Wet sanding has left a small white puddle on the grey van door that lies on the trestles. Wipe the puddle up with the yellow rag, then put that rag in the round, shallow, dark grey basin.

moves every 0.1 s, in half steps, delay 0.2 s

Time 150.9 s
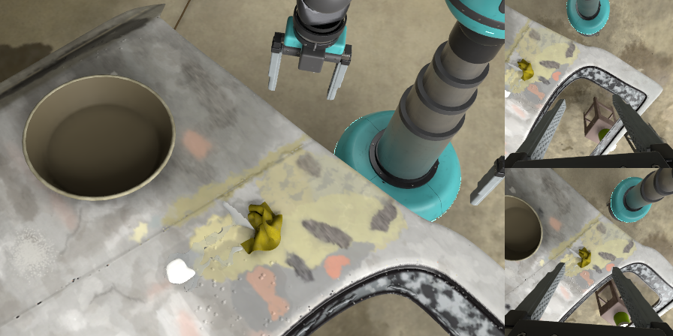C564 R534712387500600500599500485080e523654453 L607711340500600500599500485080e661679371

hold
R499510497497500501500
R498528493493500502500
R495550485489500502500
R491570478483502505500
R490584473479502505500
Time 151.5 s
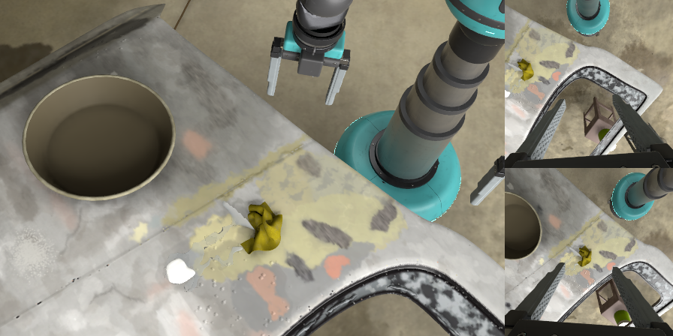C564 R534716386499600496599500485080e523655454 L607711340500600500599500485080e661679371

R493592472477502505500
R492594474476502507500
R490594473476500507500
R491592471476500507500
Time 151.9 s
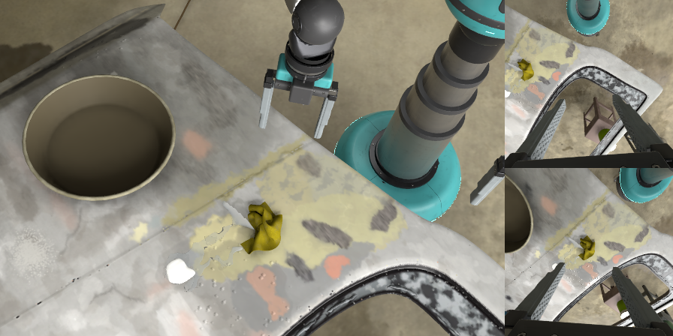C564 R532735380495598482599502483080e518666456 L607711340500600500599500485080e661679371

R491592471476502507500
R490588473477502505500e495542496
R489580477479502505500e498516487
R488574479481502506500e500498470
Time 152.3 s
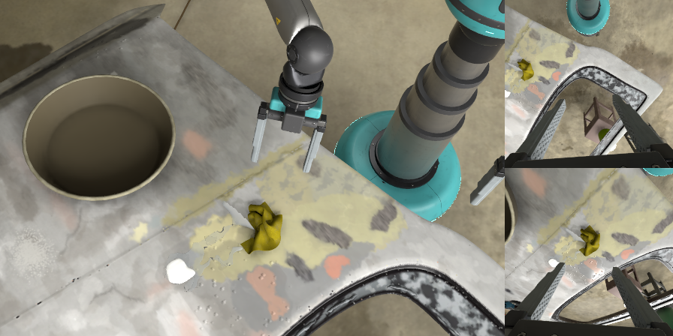C564 R530755374491593465598503482080e515680457 L607711340500600500599500485080e661679371

R491572478481502506500e501496462
R491570478481500506500e502500452
R493556483486500504500e502512465
R498538489491500501500e502508471
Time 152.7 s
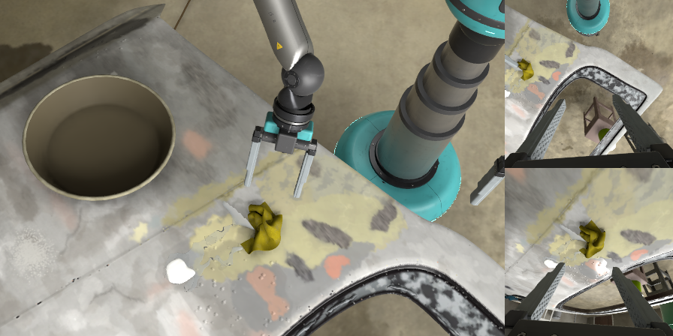C564 R528772370486587452598505481080e515681451 L607711340500600500599500485080e661679371

R498522495
R499506497497500501500
hold
hold
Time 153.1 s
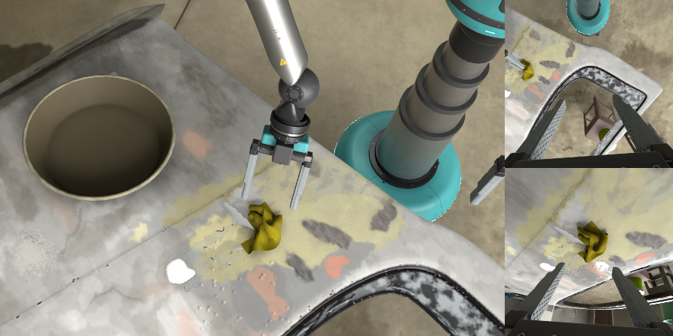C564 R527779368486584447598505480080e516683445 L607711340500600500599500485080e661678371

hold
hold
hold
R492496499499500502500
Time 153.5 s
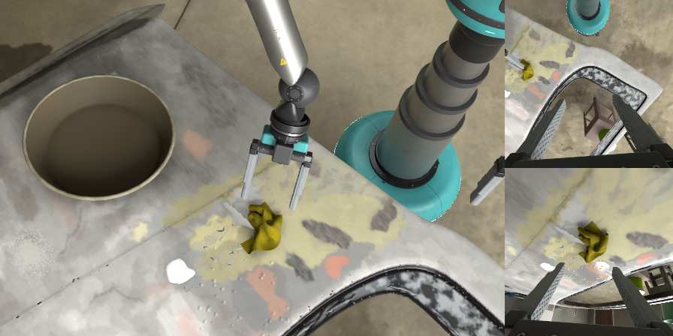C564 R527779368485584447598505480080e516683445 L607711340500600500599500485080e661679371

R479492499499502504500
R465486503495506507500
R451482506494508511500e497522545
R442480509495510513500e497530552
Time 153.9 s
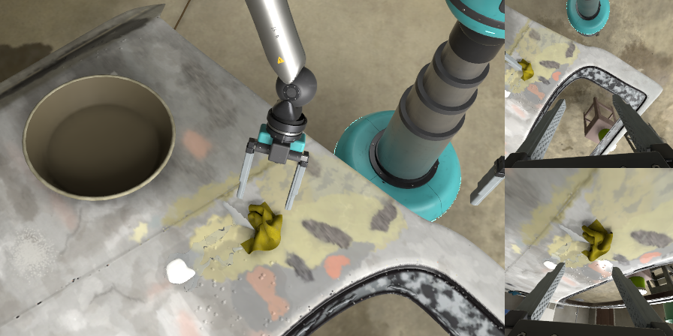C564 R523777368482582446597507478080e515684448 L607711340500600500599500485080e661679371

R438482514497512514500
R439486517498514512500
R445494523499512510500e509560558
R453500524499512508500e516576558
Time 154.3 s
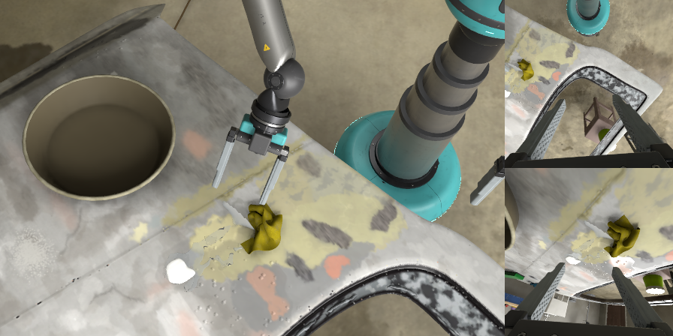C564 R512774370471579446595515471080e515689457 L607711340500600500599500485080e661679371

R471510522502510505500e522584546
R490520516504506499500e527584533
R507528509506504496500e533590520
R523532500506500494500e540594508
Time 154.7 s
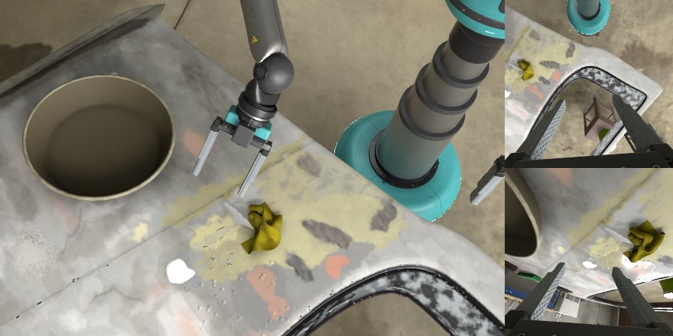C564 R504775375463578449591519464080e518704468 L607711340500600500599500485080e661679371

R541532487505494491500e542590494
R552532478504490489500e544582484
R559526472504488489500e544572477
R562520469504488489500e542562472
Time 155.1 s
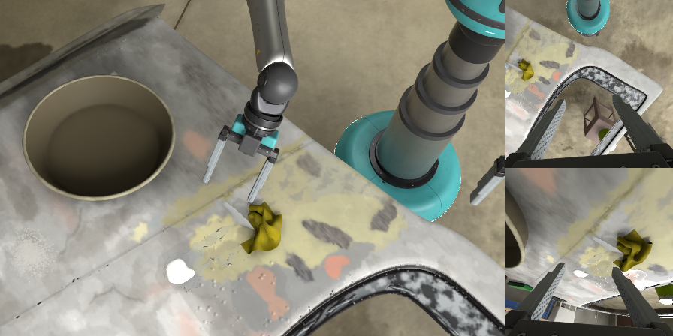C564 R510781373469582452593515466080e526724470 L607711340500600500599500485080e661679371

R558512467501486490500e536550470
R552508472501486490500e530538475
R540504478501490492500e524526481
R526502486499494496500e515516486
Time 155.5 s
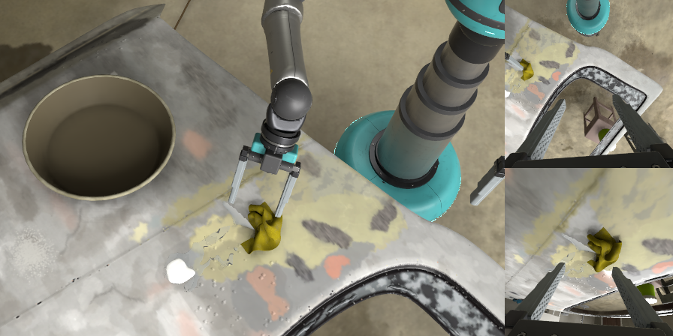C564 R524786366483586451597507477080e536739463 L607711340500600500599500485080e661679371

R513502494e508508494
hold
hold
R498502499
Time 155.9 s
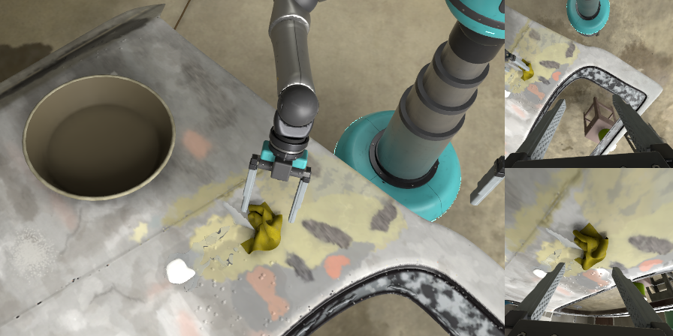C564 R528786364486586451598505480080e539742461 L607711340500600500599500485080e661679371

R499516496
R500530494
R501544492
R501548492
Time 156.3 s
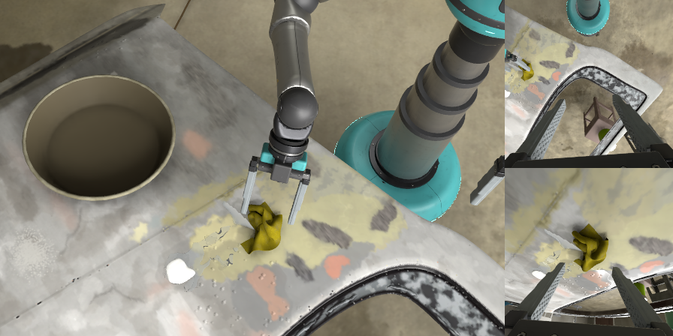C564 R528789363486586451598505480080e540743460 L607711340500600500599500485080e661679371

R501544496
R500532500
R499518502
hold
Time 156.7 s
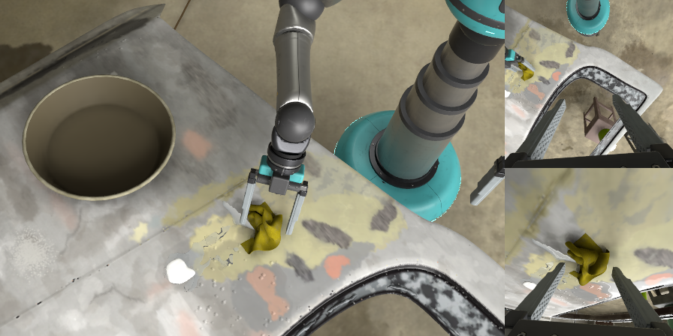C564 R528798362486586451598505480080e542745459 L607711340500600500599500485080e661679371

hold
hold
R500502500500500500460
R500504500500500500460
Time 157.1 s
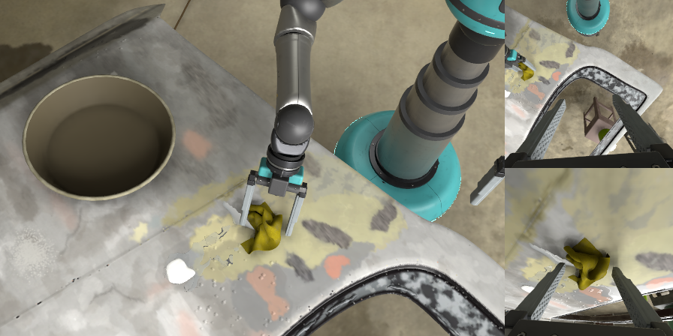C564 R528799362486586451598505480080e543745459 L607711340500600500599500485080e661679371

R500502500500500500460
R500500500500500500460
R500500500500500500490
R500500500500500500490
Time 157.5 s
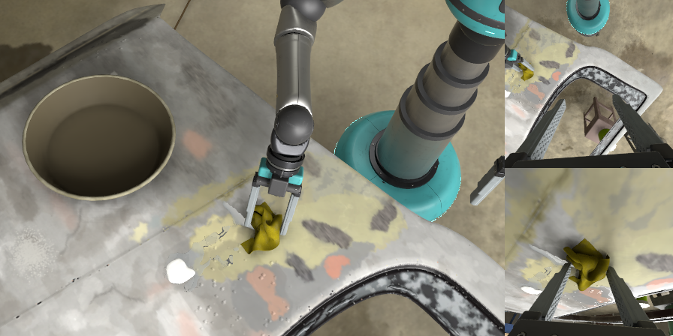C564 R528799362486586451598505480056e543745459 L607711340500600500599500485080e661679371

R500500500500500500490
R500500500500500500490
R500500500500500500490
R500500500500500500490
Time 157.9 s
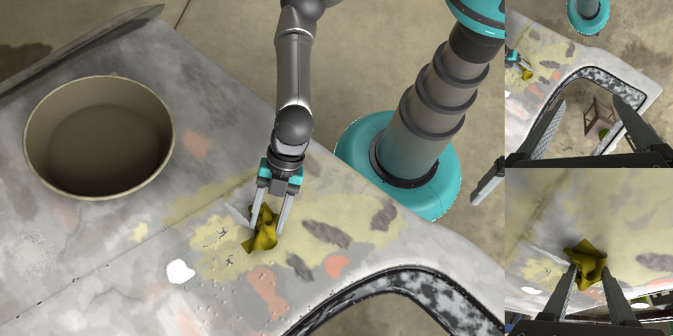C564 R528799362486586451598505480036e543745459 L607711340500600500599500485080e661679371

R500500500500500500490
R498496499500500500490
R492480497500500500490
R487460495500500500492
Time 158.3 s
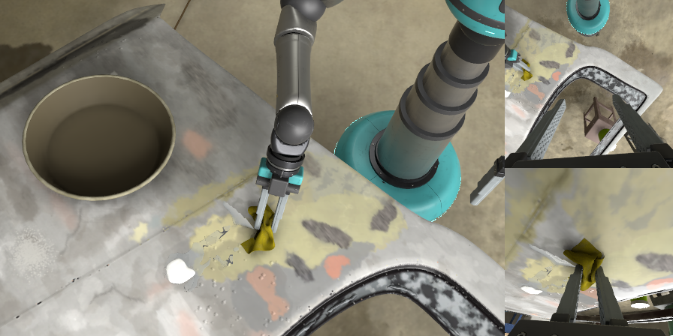C564 R528799362486586451598505480017e543745459 L607711340500600500599500485080e661679371

R480440491500500500494
R470426488
R454424480498502499500
R437434474494506500500
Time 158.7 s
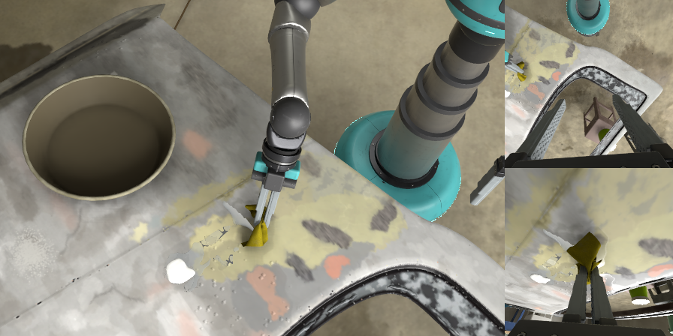C564 R524789361485586451598505480006e540743458 L607711340500600500599500485080e661679371

R419458465491510501490
R403480457487512502500
R400492454485514501500
R403496455485514501500
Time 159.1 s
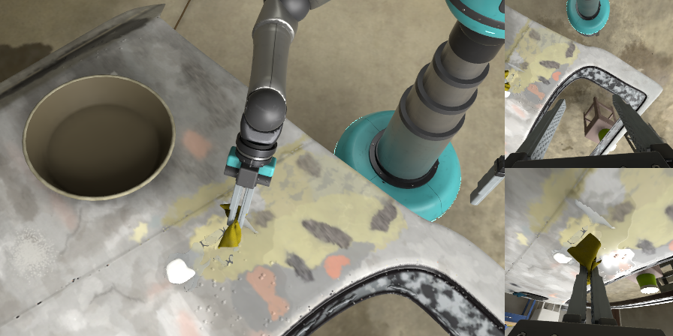C564 R509778355483583447597504475005e534737453 L607711340500600500599500485080e661679371

R407496457486514504500
R410496460486512504500
R431498472489510502500
R455500482493508502500
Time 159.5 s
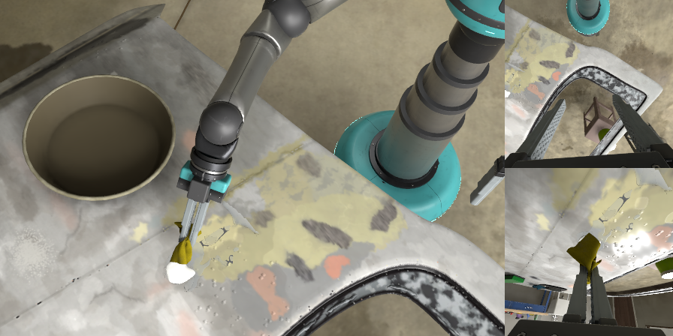C564 R488776345477577441594502465005e533734442 L607711340500600500599500485080e661679371

R478500490
hold
hold
hold
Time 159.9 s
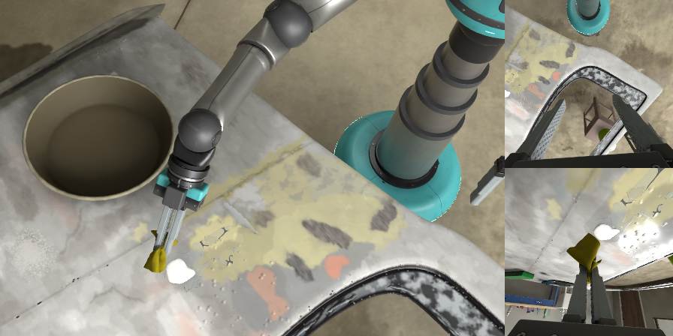C564 R479776342474574438592501461005e533731435 L607711340500600500599500485080e661679371

hold
hold
hold
hold
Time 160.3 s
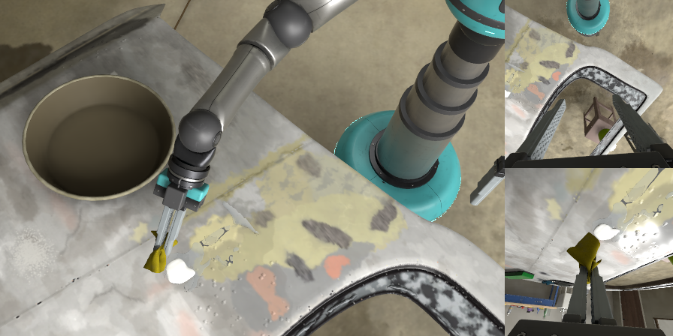C564 R480776341473574438592501461005e533731435 L607711340500600500599500485080e661679371

hold
R500504500
R497520501
R497542501
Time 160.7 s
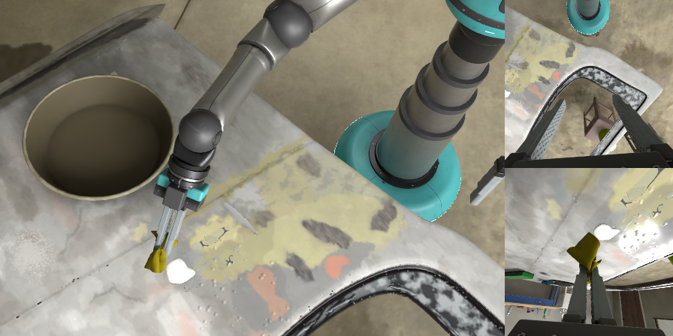C564 R480776341473574438592501461005e533731435 L607711340500600500599500485080e661679371

R500564500
R501574498
R499566497
R501548498
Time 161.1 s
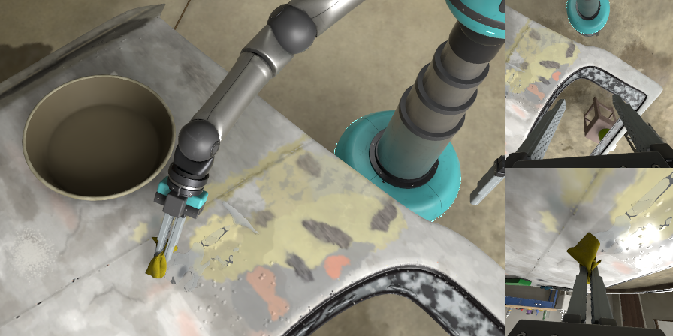C564 R479787341474574438592501462005e535733433 L607711340500600500599500485080e661679371

R515530493505502498500
R531516483510502497500
R543512479515500495500
R548510479517500495500
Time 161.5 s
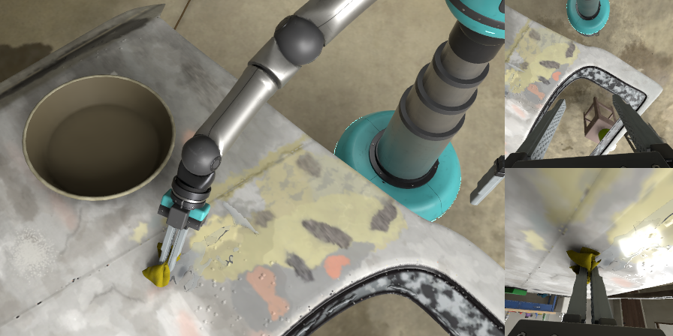C564 R481796340474576440592501461005e538734428 L607711340500600500599500485080e661679371

R550510477517500495500
R549508481515500493500
R544508501513500492500
R537508521513500494500
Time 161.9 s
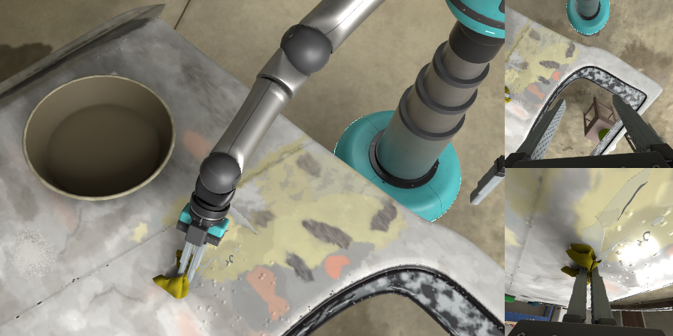C564 R491796335475582448592503461005e541733423 L607711340500600500599500485080e661679371

R525508538
R515508548
R511508555
R510508556
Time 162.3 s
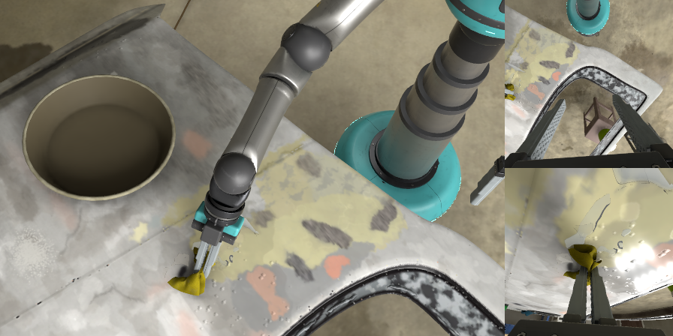C564 R497797339478586454592503461005e541736426 L607711340500600500599500485080e661679371

R514506551
R521506543
R532508518
R539506490
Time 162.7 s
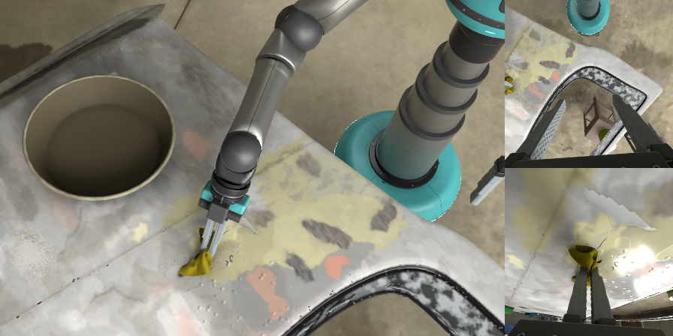C564 R501797351478586454592503461005e539740441 L607711340500600500599500485080e661679371

R547506476
R548506477503500499500
R548506491502500501500
R548506508
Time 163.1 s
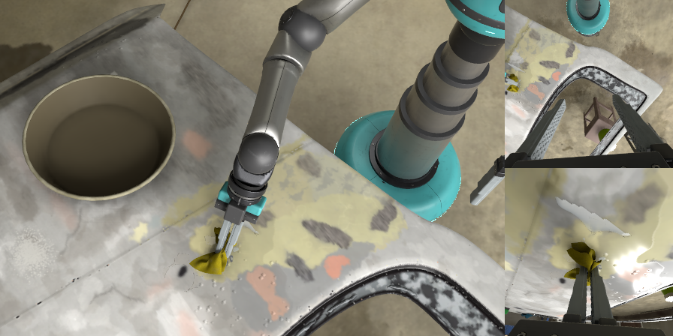C564 R508797348478586454592503461005e541742440 L607711340500600500599500485080e661679371

R545508524
R539508533
R537508540
R534508542500500500500
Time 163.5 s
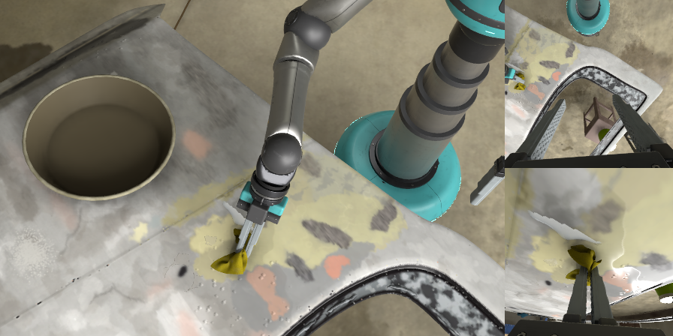C564 R518798351477586454592504461005e544746445 L607711340500600500599500485080e661679371

R520508545
R505506546
R482506540501502498500
R462504531499502497500
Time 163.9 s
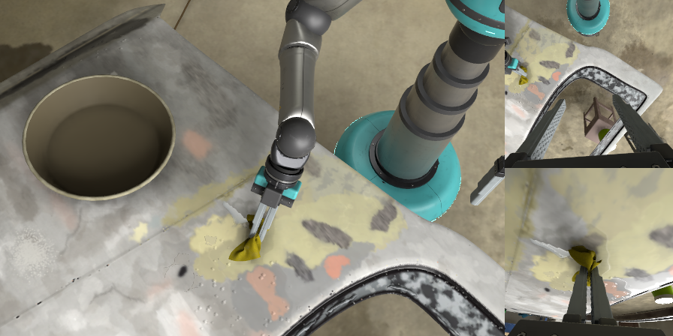C564 R523798358477585453592504461005e545747452 L607711340500600500599500485080e661679371

R452504528
R451504530501500498500
R456504535
R458506540500500500500
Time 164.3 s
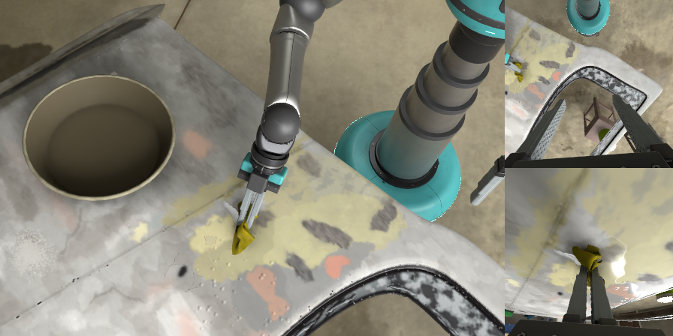C564 R516798364478585452592502461005e542745459 L607711340500600500599500485080e661679371

R462506542500500500500
R464500542
R470478536501502498500
R476450526
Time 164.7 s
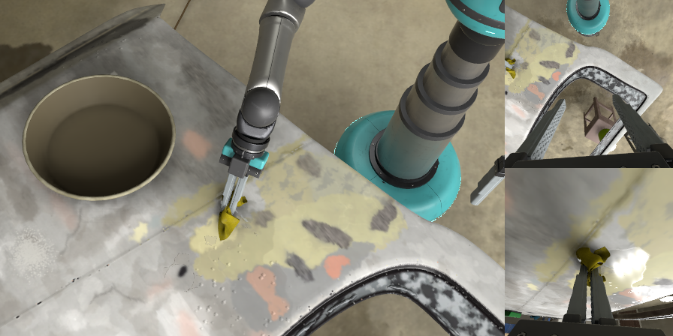C564 R508798372479585451592501461005e539741465 L607711340500600500599500485080e661679371

R474422519500506500500
R471408515501510498500
R468410514503514499500
R468416514503514499500
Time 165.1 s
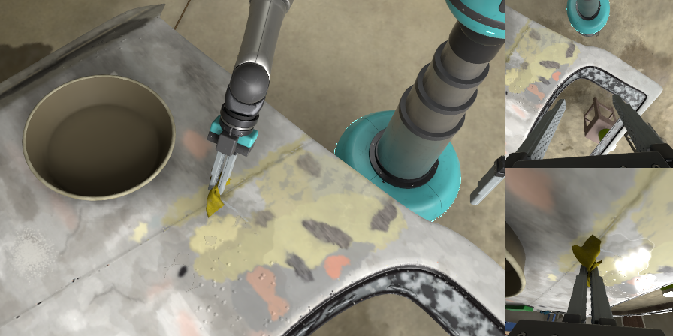C564 R502786378478585452591500458005e535735471 L607711340500600500599500485080e661679371

R475434512501510498500
R485456507501506498500
R492478504500504500500
hold
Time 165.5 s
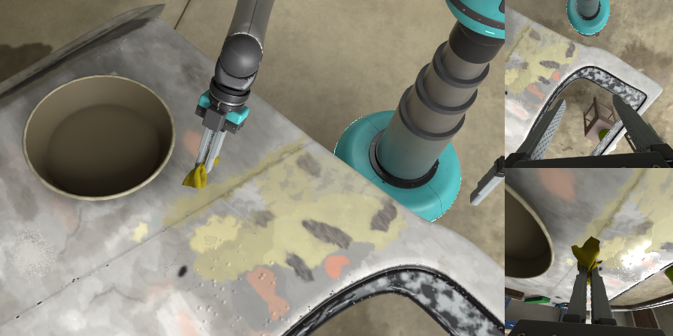C564 R496770381475586455587499451005e530729472 L607711340500600500599500485080e661679371

hold
hold
hold
hold
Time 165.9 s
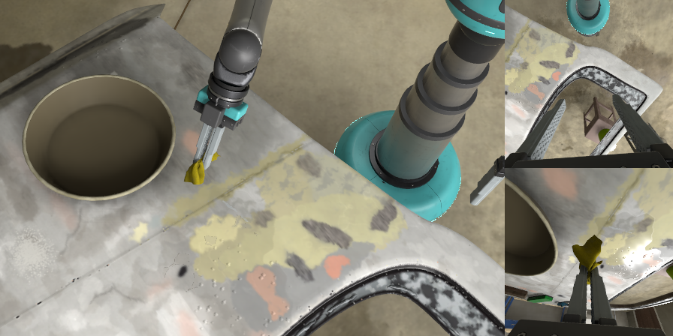C564 R496768381475586455587500450005e529728472 L607711340500600500599500485080e661679371

hold
hold
hold
hold
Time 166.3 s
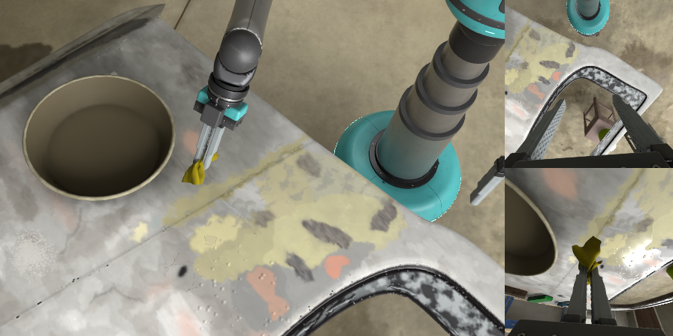C564 R496768381475586455587500450005e529728472 L607711340500600500599500485080e661679371

hold
hold
hold
hold
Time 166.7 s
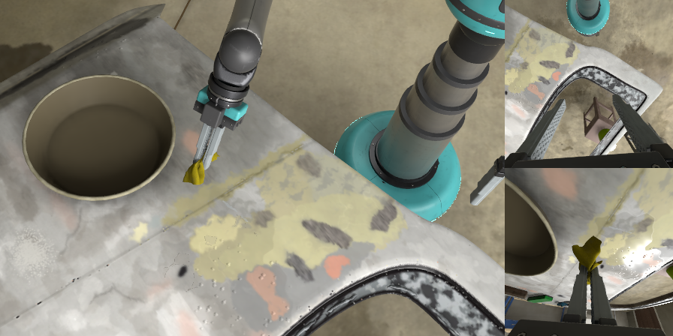C564 R496768381475586455587500450005e529728472 L607711340500600500599500485080e661679371

R516508491500498500500
R534520480502496501500
R552532467501494503500
R565540459499490502500
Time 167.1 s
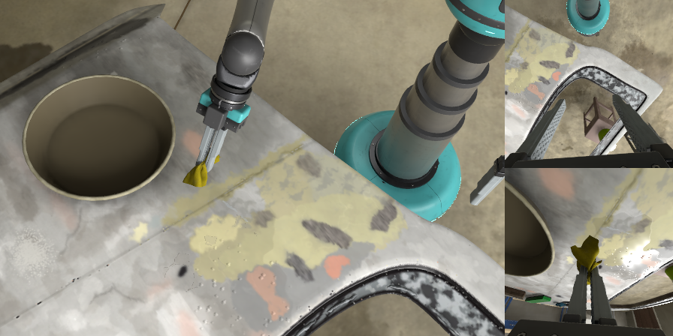C564 R499770379475586455587500451005e530729471 L607711340500600500599500485080e661679371

R570542457499490502500
R570542457499490502500
R562550462499490502500
R548562472499492502500
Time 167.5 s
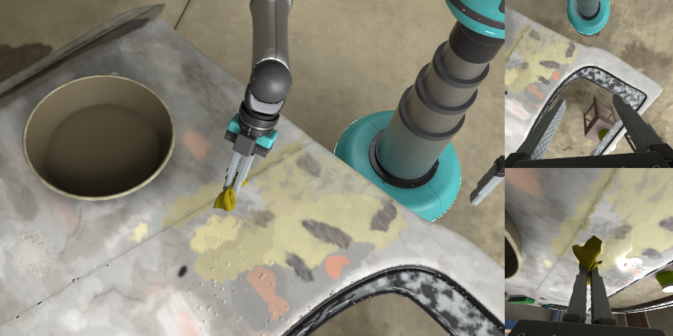C564 R512778371476586454590502457005e531733466 L607711340500600500599500485080e661679371

R524568485
R508568494
R499554502
R496538505
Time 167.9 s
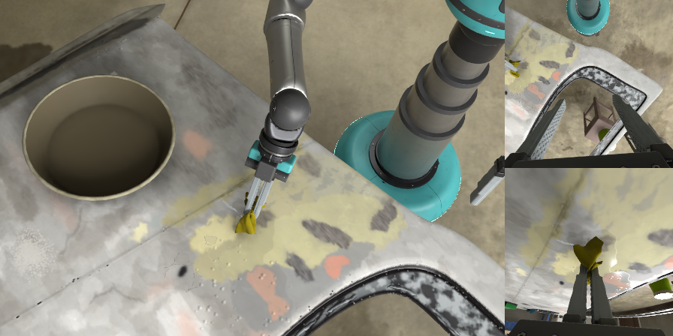C564 R520791366477585453592503461005e537739462 L607711340500600500599500485080e661679371

R489522513
R481510519
R475502523501500498500
R475504523
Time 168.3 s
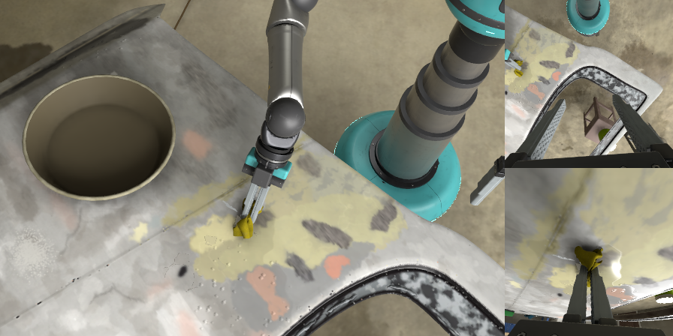C564 R519798367478585452592503461005e539742462 L607711340500600500599500485080e661679371

R473504522
R472504524500502500500
R473504522
R471504522500500500500
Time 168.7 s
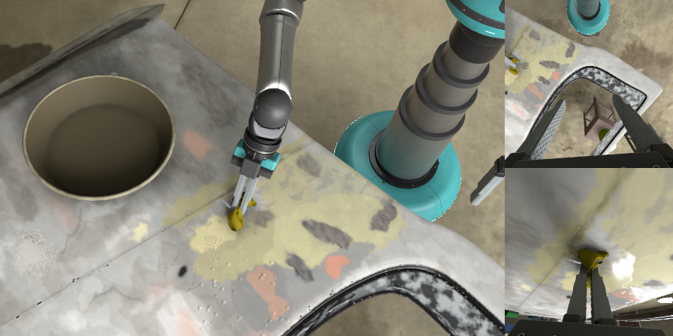C564 R513798372478585452592501461005e537739466 L607711340500600500599500485080e661679371

R471504524501500498500
R472498524
R476474519
R480444514500502500500
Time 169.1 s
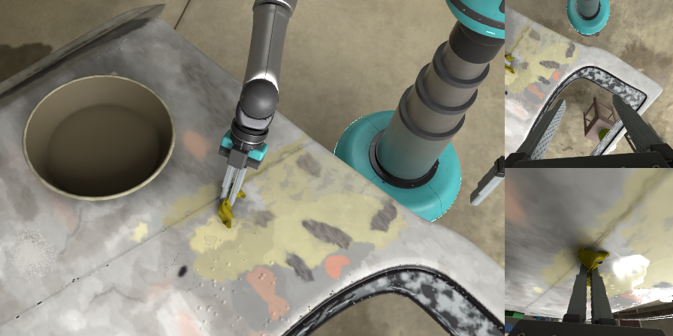C564 R508798376479585451592500461005e535736470 L607711340500600500599500485080e661679371

R476420513500506500500
R471412515501510498500
R469410515501514498500
R471416515501514498500
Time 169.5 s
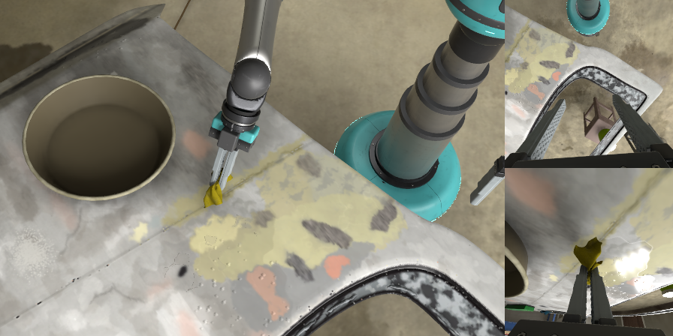C564 R503785380478585452591500458005e531730474 L607711340500600500599500485080e661679371

R477434511501510498500
R485458507501506498500
R493480502
R497494501502502501500
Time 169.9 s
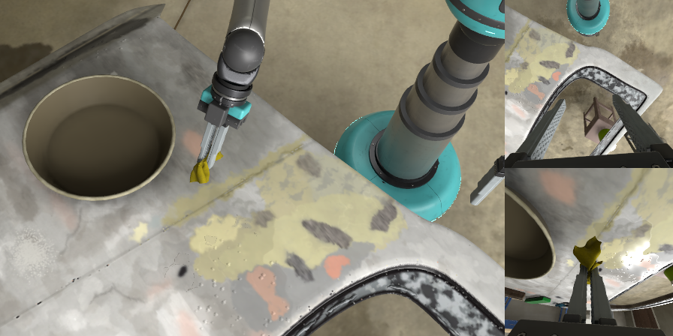C564 R497769383475586455587499451005e527723476 L607711340500600500599500485080e661679371

hold
hold
hold
hold
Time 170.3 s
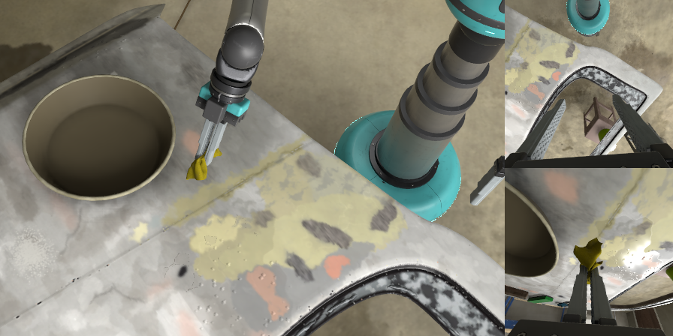C564 R496768383474586455587500450005e527722475 L607711340500600500599500485080e661679371

hold
hold
hold
hold
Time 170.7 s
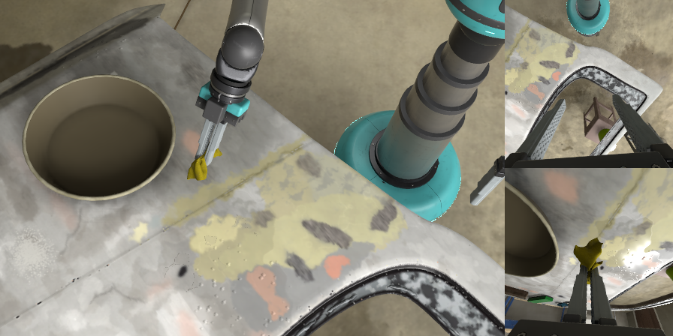C564 R496768383474586455587500450005e527722475 L607711340500600500599500485080e661679371

hold
hold
hold
R497500501
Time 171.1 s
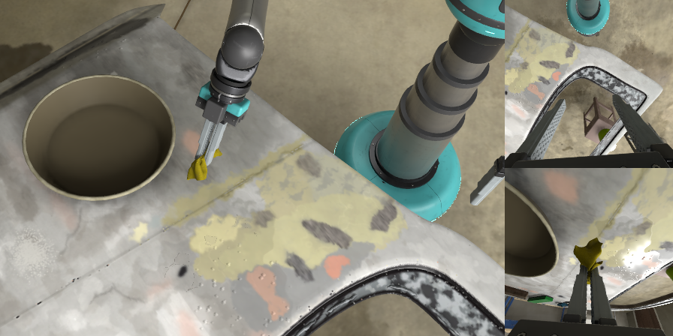C564 R496768383474586455587500450005e527722475 L607711340500600500599500485080e661679371

R485500507500508500500
R468500514501514498500
R447500524501522496500
R432498531503530497500
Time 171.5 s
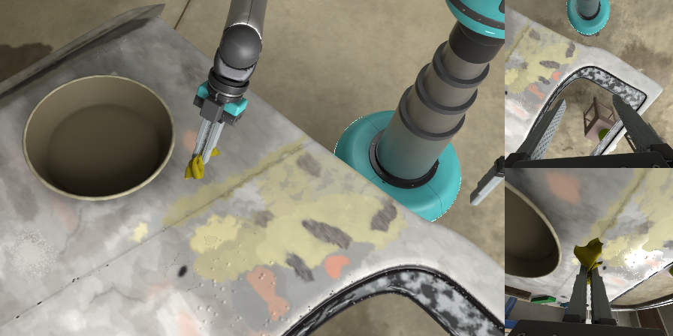C564 R494768384473586456585500447005e527722475 L607711340500600500599500485080e661679371

R424498535503534497500
R420500535503536497500
R421502538503536497500
R423500539505536498500
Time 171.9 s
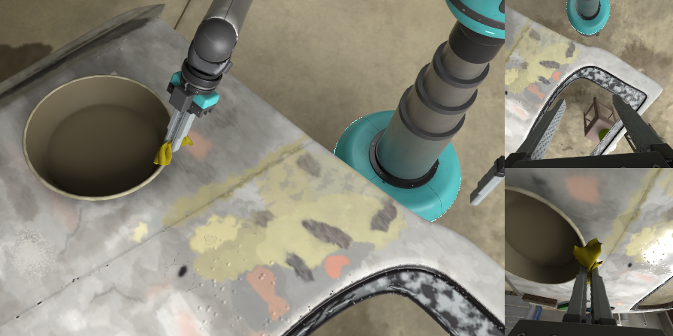C564 R479768391467588465571498430005e526722474 L607711340500600500599500485080e661679371

R423498539505534498500
R422502536503534497500
R426524536503532497500
R434546532503528499500
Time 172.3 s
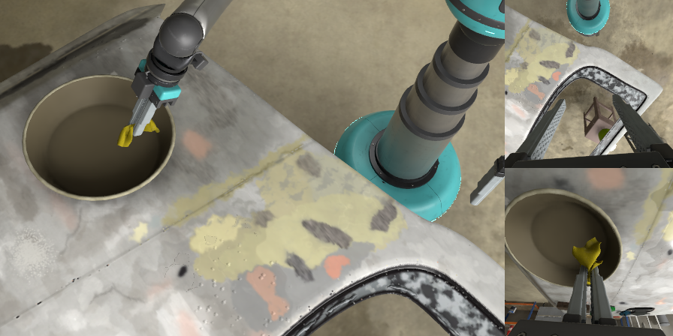C564 R462768399462590477551499414005e523719469 L607711340500600500599500485080e661679371

R457566521502520501500e497506467
R480582510
R496586501500502500500
R501582496
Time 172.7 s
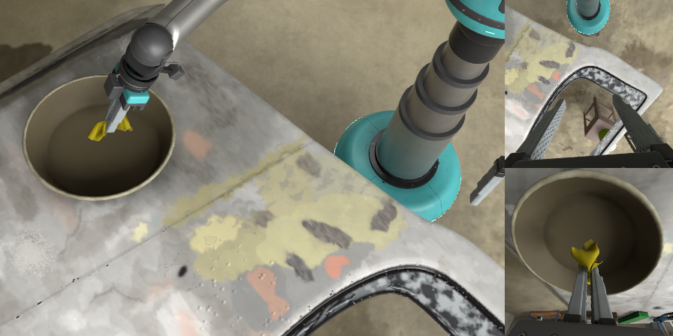C564 R450779405460590485534500406005e521717462 L607711340500600500599500485080e661679371

R503564497
R503544499
R502522501
hold
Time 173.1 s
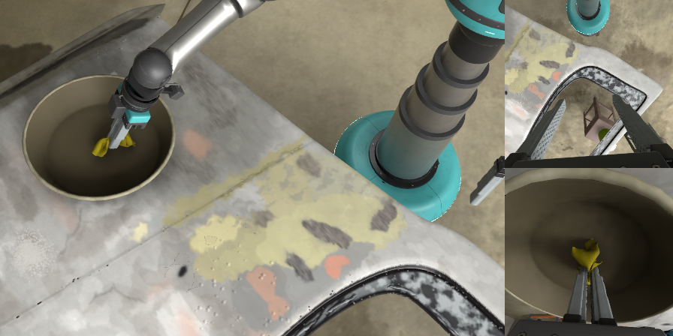C564 R450796404460591485534500406005e525725455 L607711340500600500599500485080e661679371

hold
hold
R500498500500500500540
R500496500500500500540
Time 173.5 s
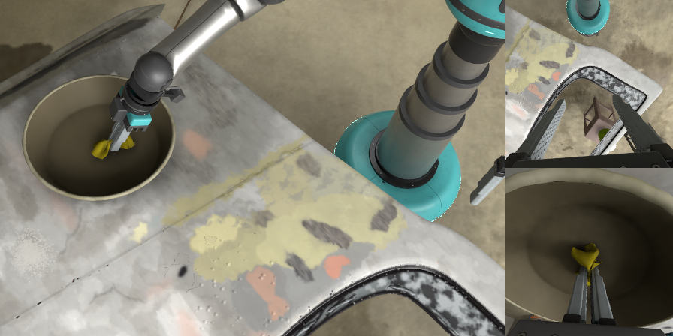C564 R450796404460591485534500406005e525725454 L607711340500600500599500485080e661679371

R498494499500500500540
R499492497500500500540
R501480498500500500540
R500464500500500500540
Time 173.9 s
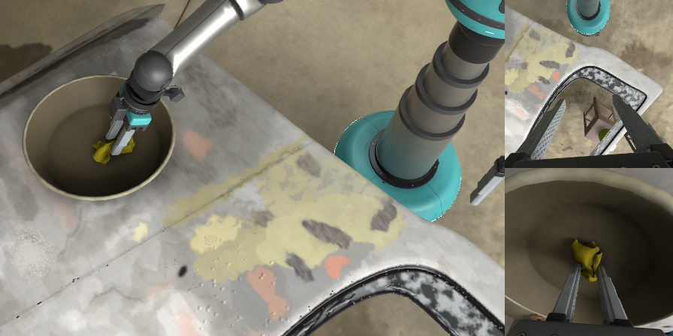C564 R450796404460591485534500406031e525725455 L607711340500600500599500485080e661679371

R500446500500500500536
R500434500
R500420500
R503416499
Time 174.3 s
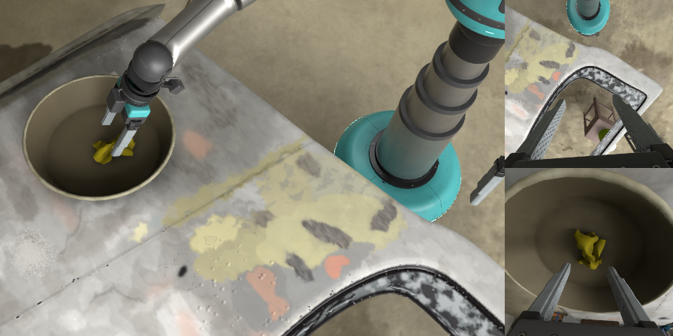C564 R450786404460590485534500406067e523722458 L607711340500600500599500485080e661679371

R503430499
R502454501
R499476502
hold
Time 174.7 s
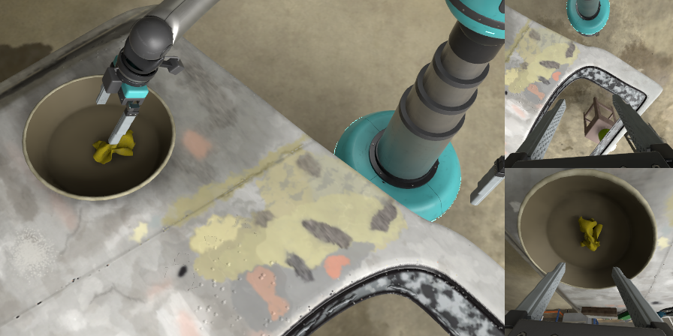C564 R450770404460590485534500406080e520715462 L607711340500600500599500485080e661679371

hold
R500500500
hold
hold
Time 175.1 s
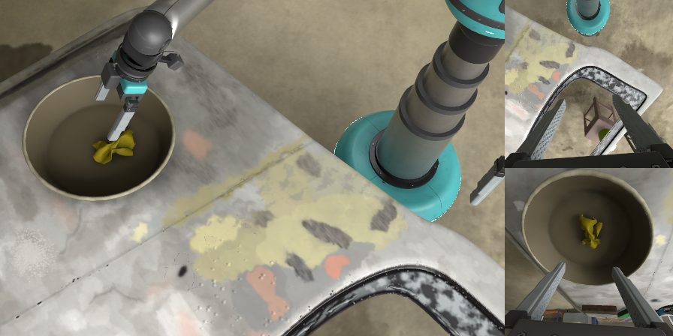C564 R450768404460590485534500406080e520714463 L607711340500600500599500485080e661679371

hold
hold
hold
hold
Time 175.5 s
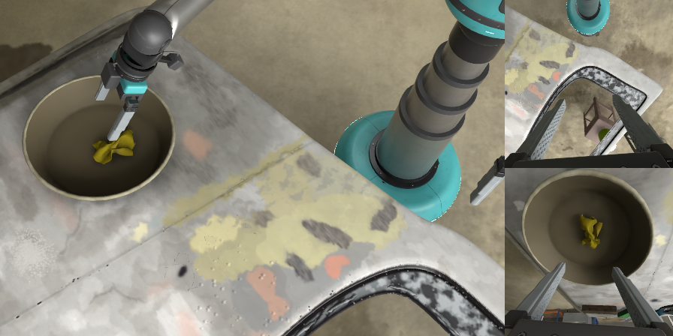C564 R450768404460590485534500406080e520714463 L607711340500600500599500485080e661679371

hold
hold
hold
hold
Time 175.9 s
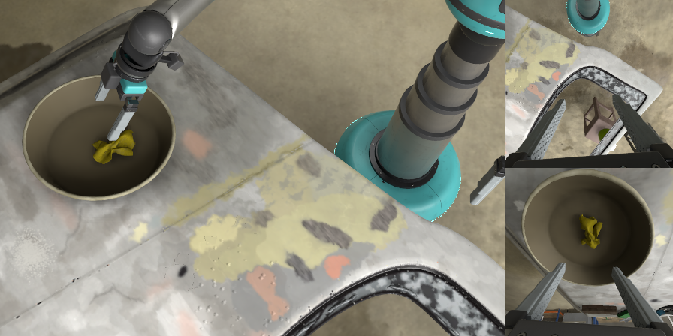C564 R450768404460590485534500406080e520714463 L607711340500600500599500485080e661679371

hold
hold
hold
hold
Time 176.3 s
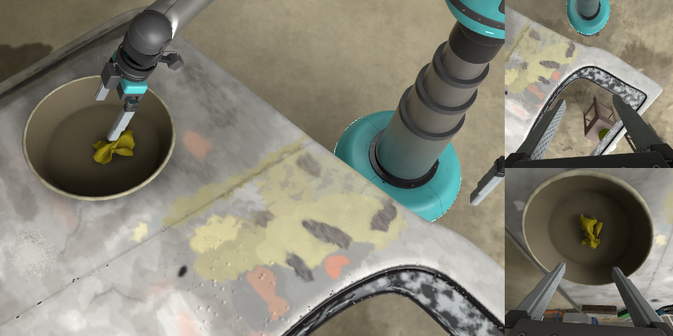C564 R450768404460590485534500406080e520714463 L607711340500600500599500485080e661679371

done
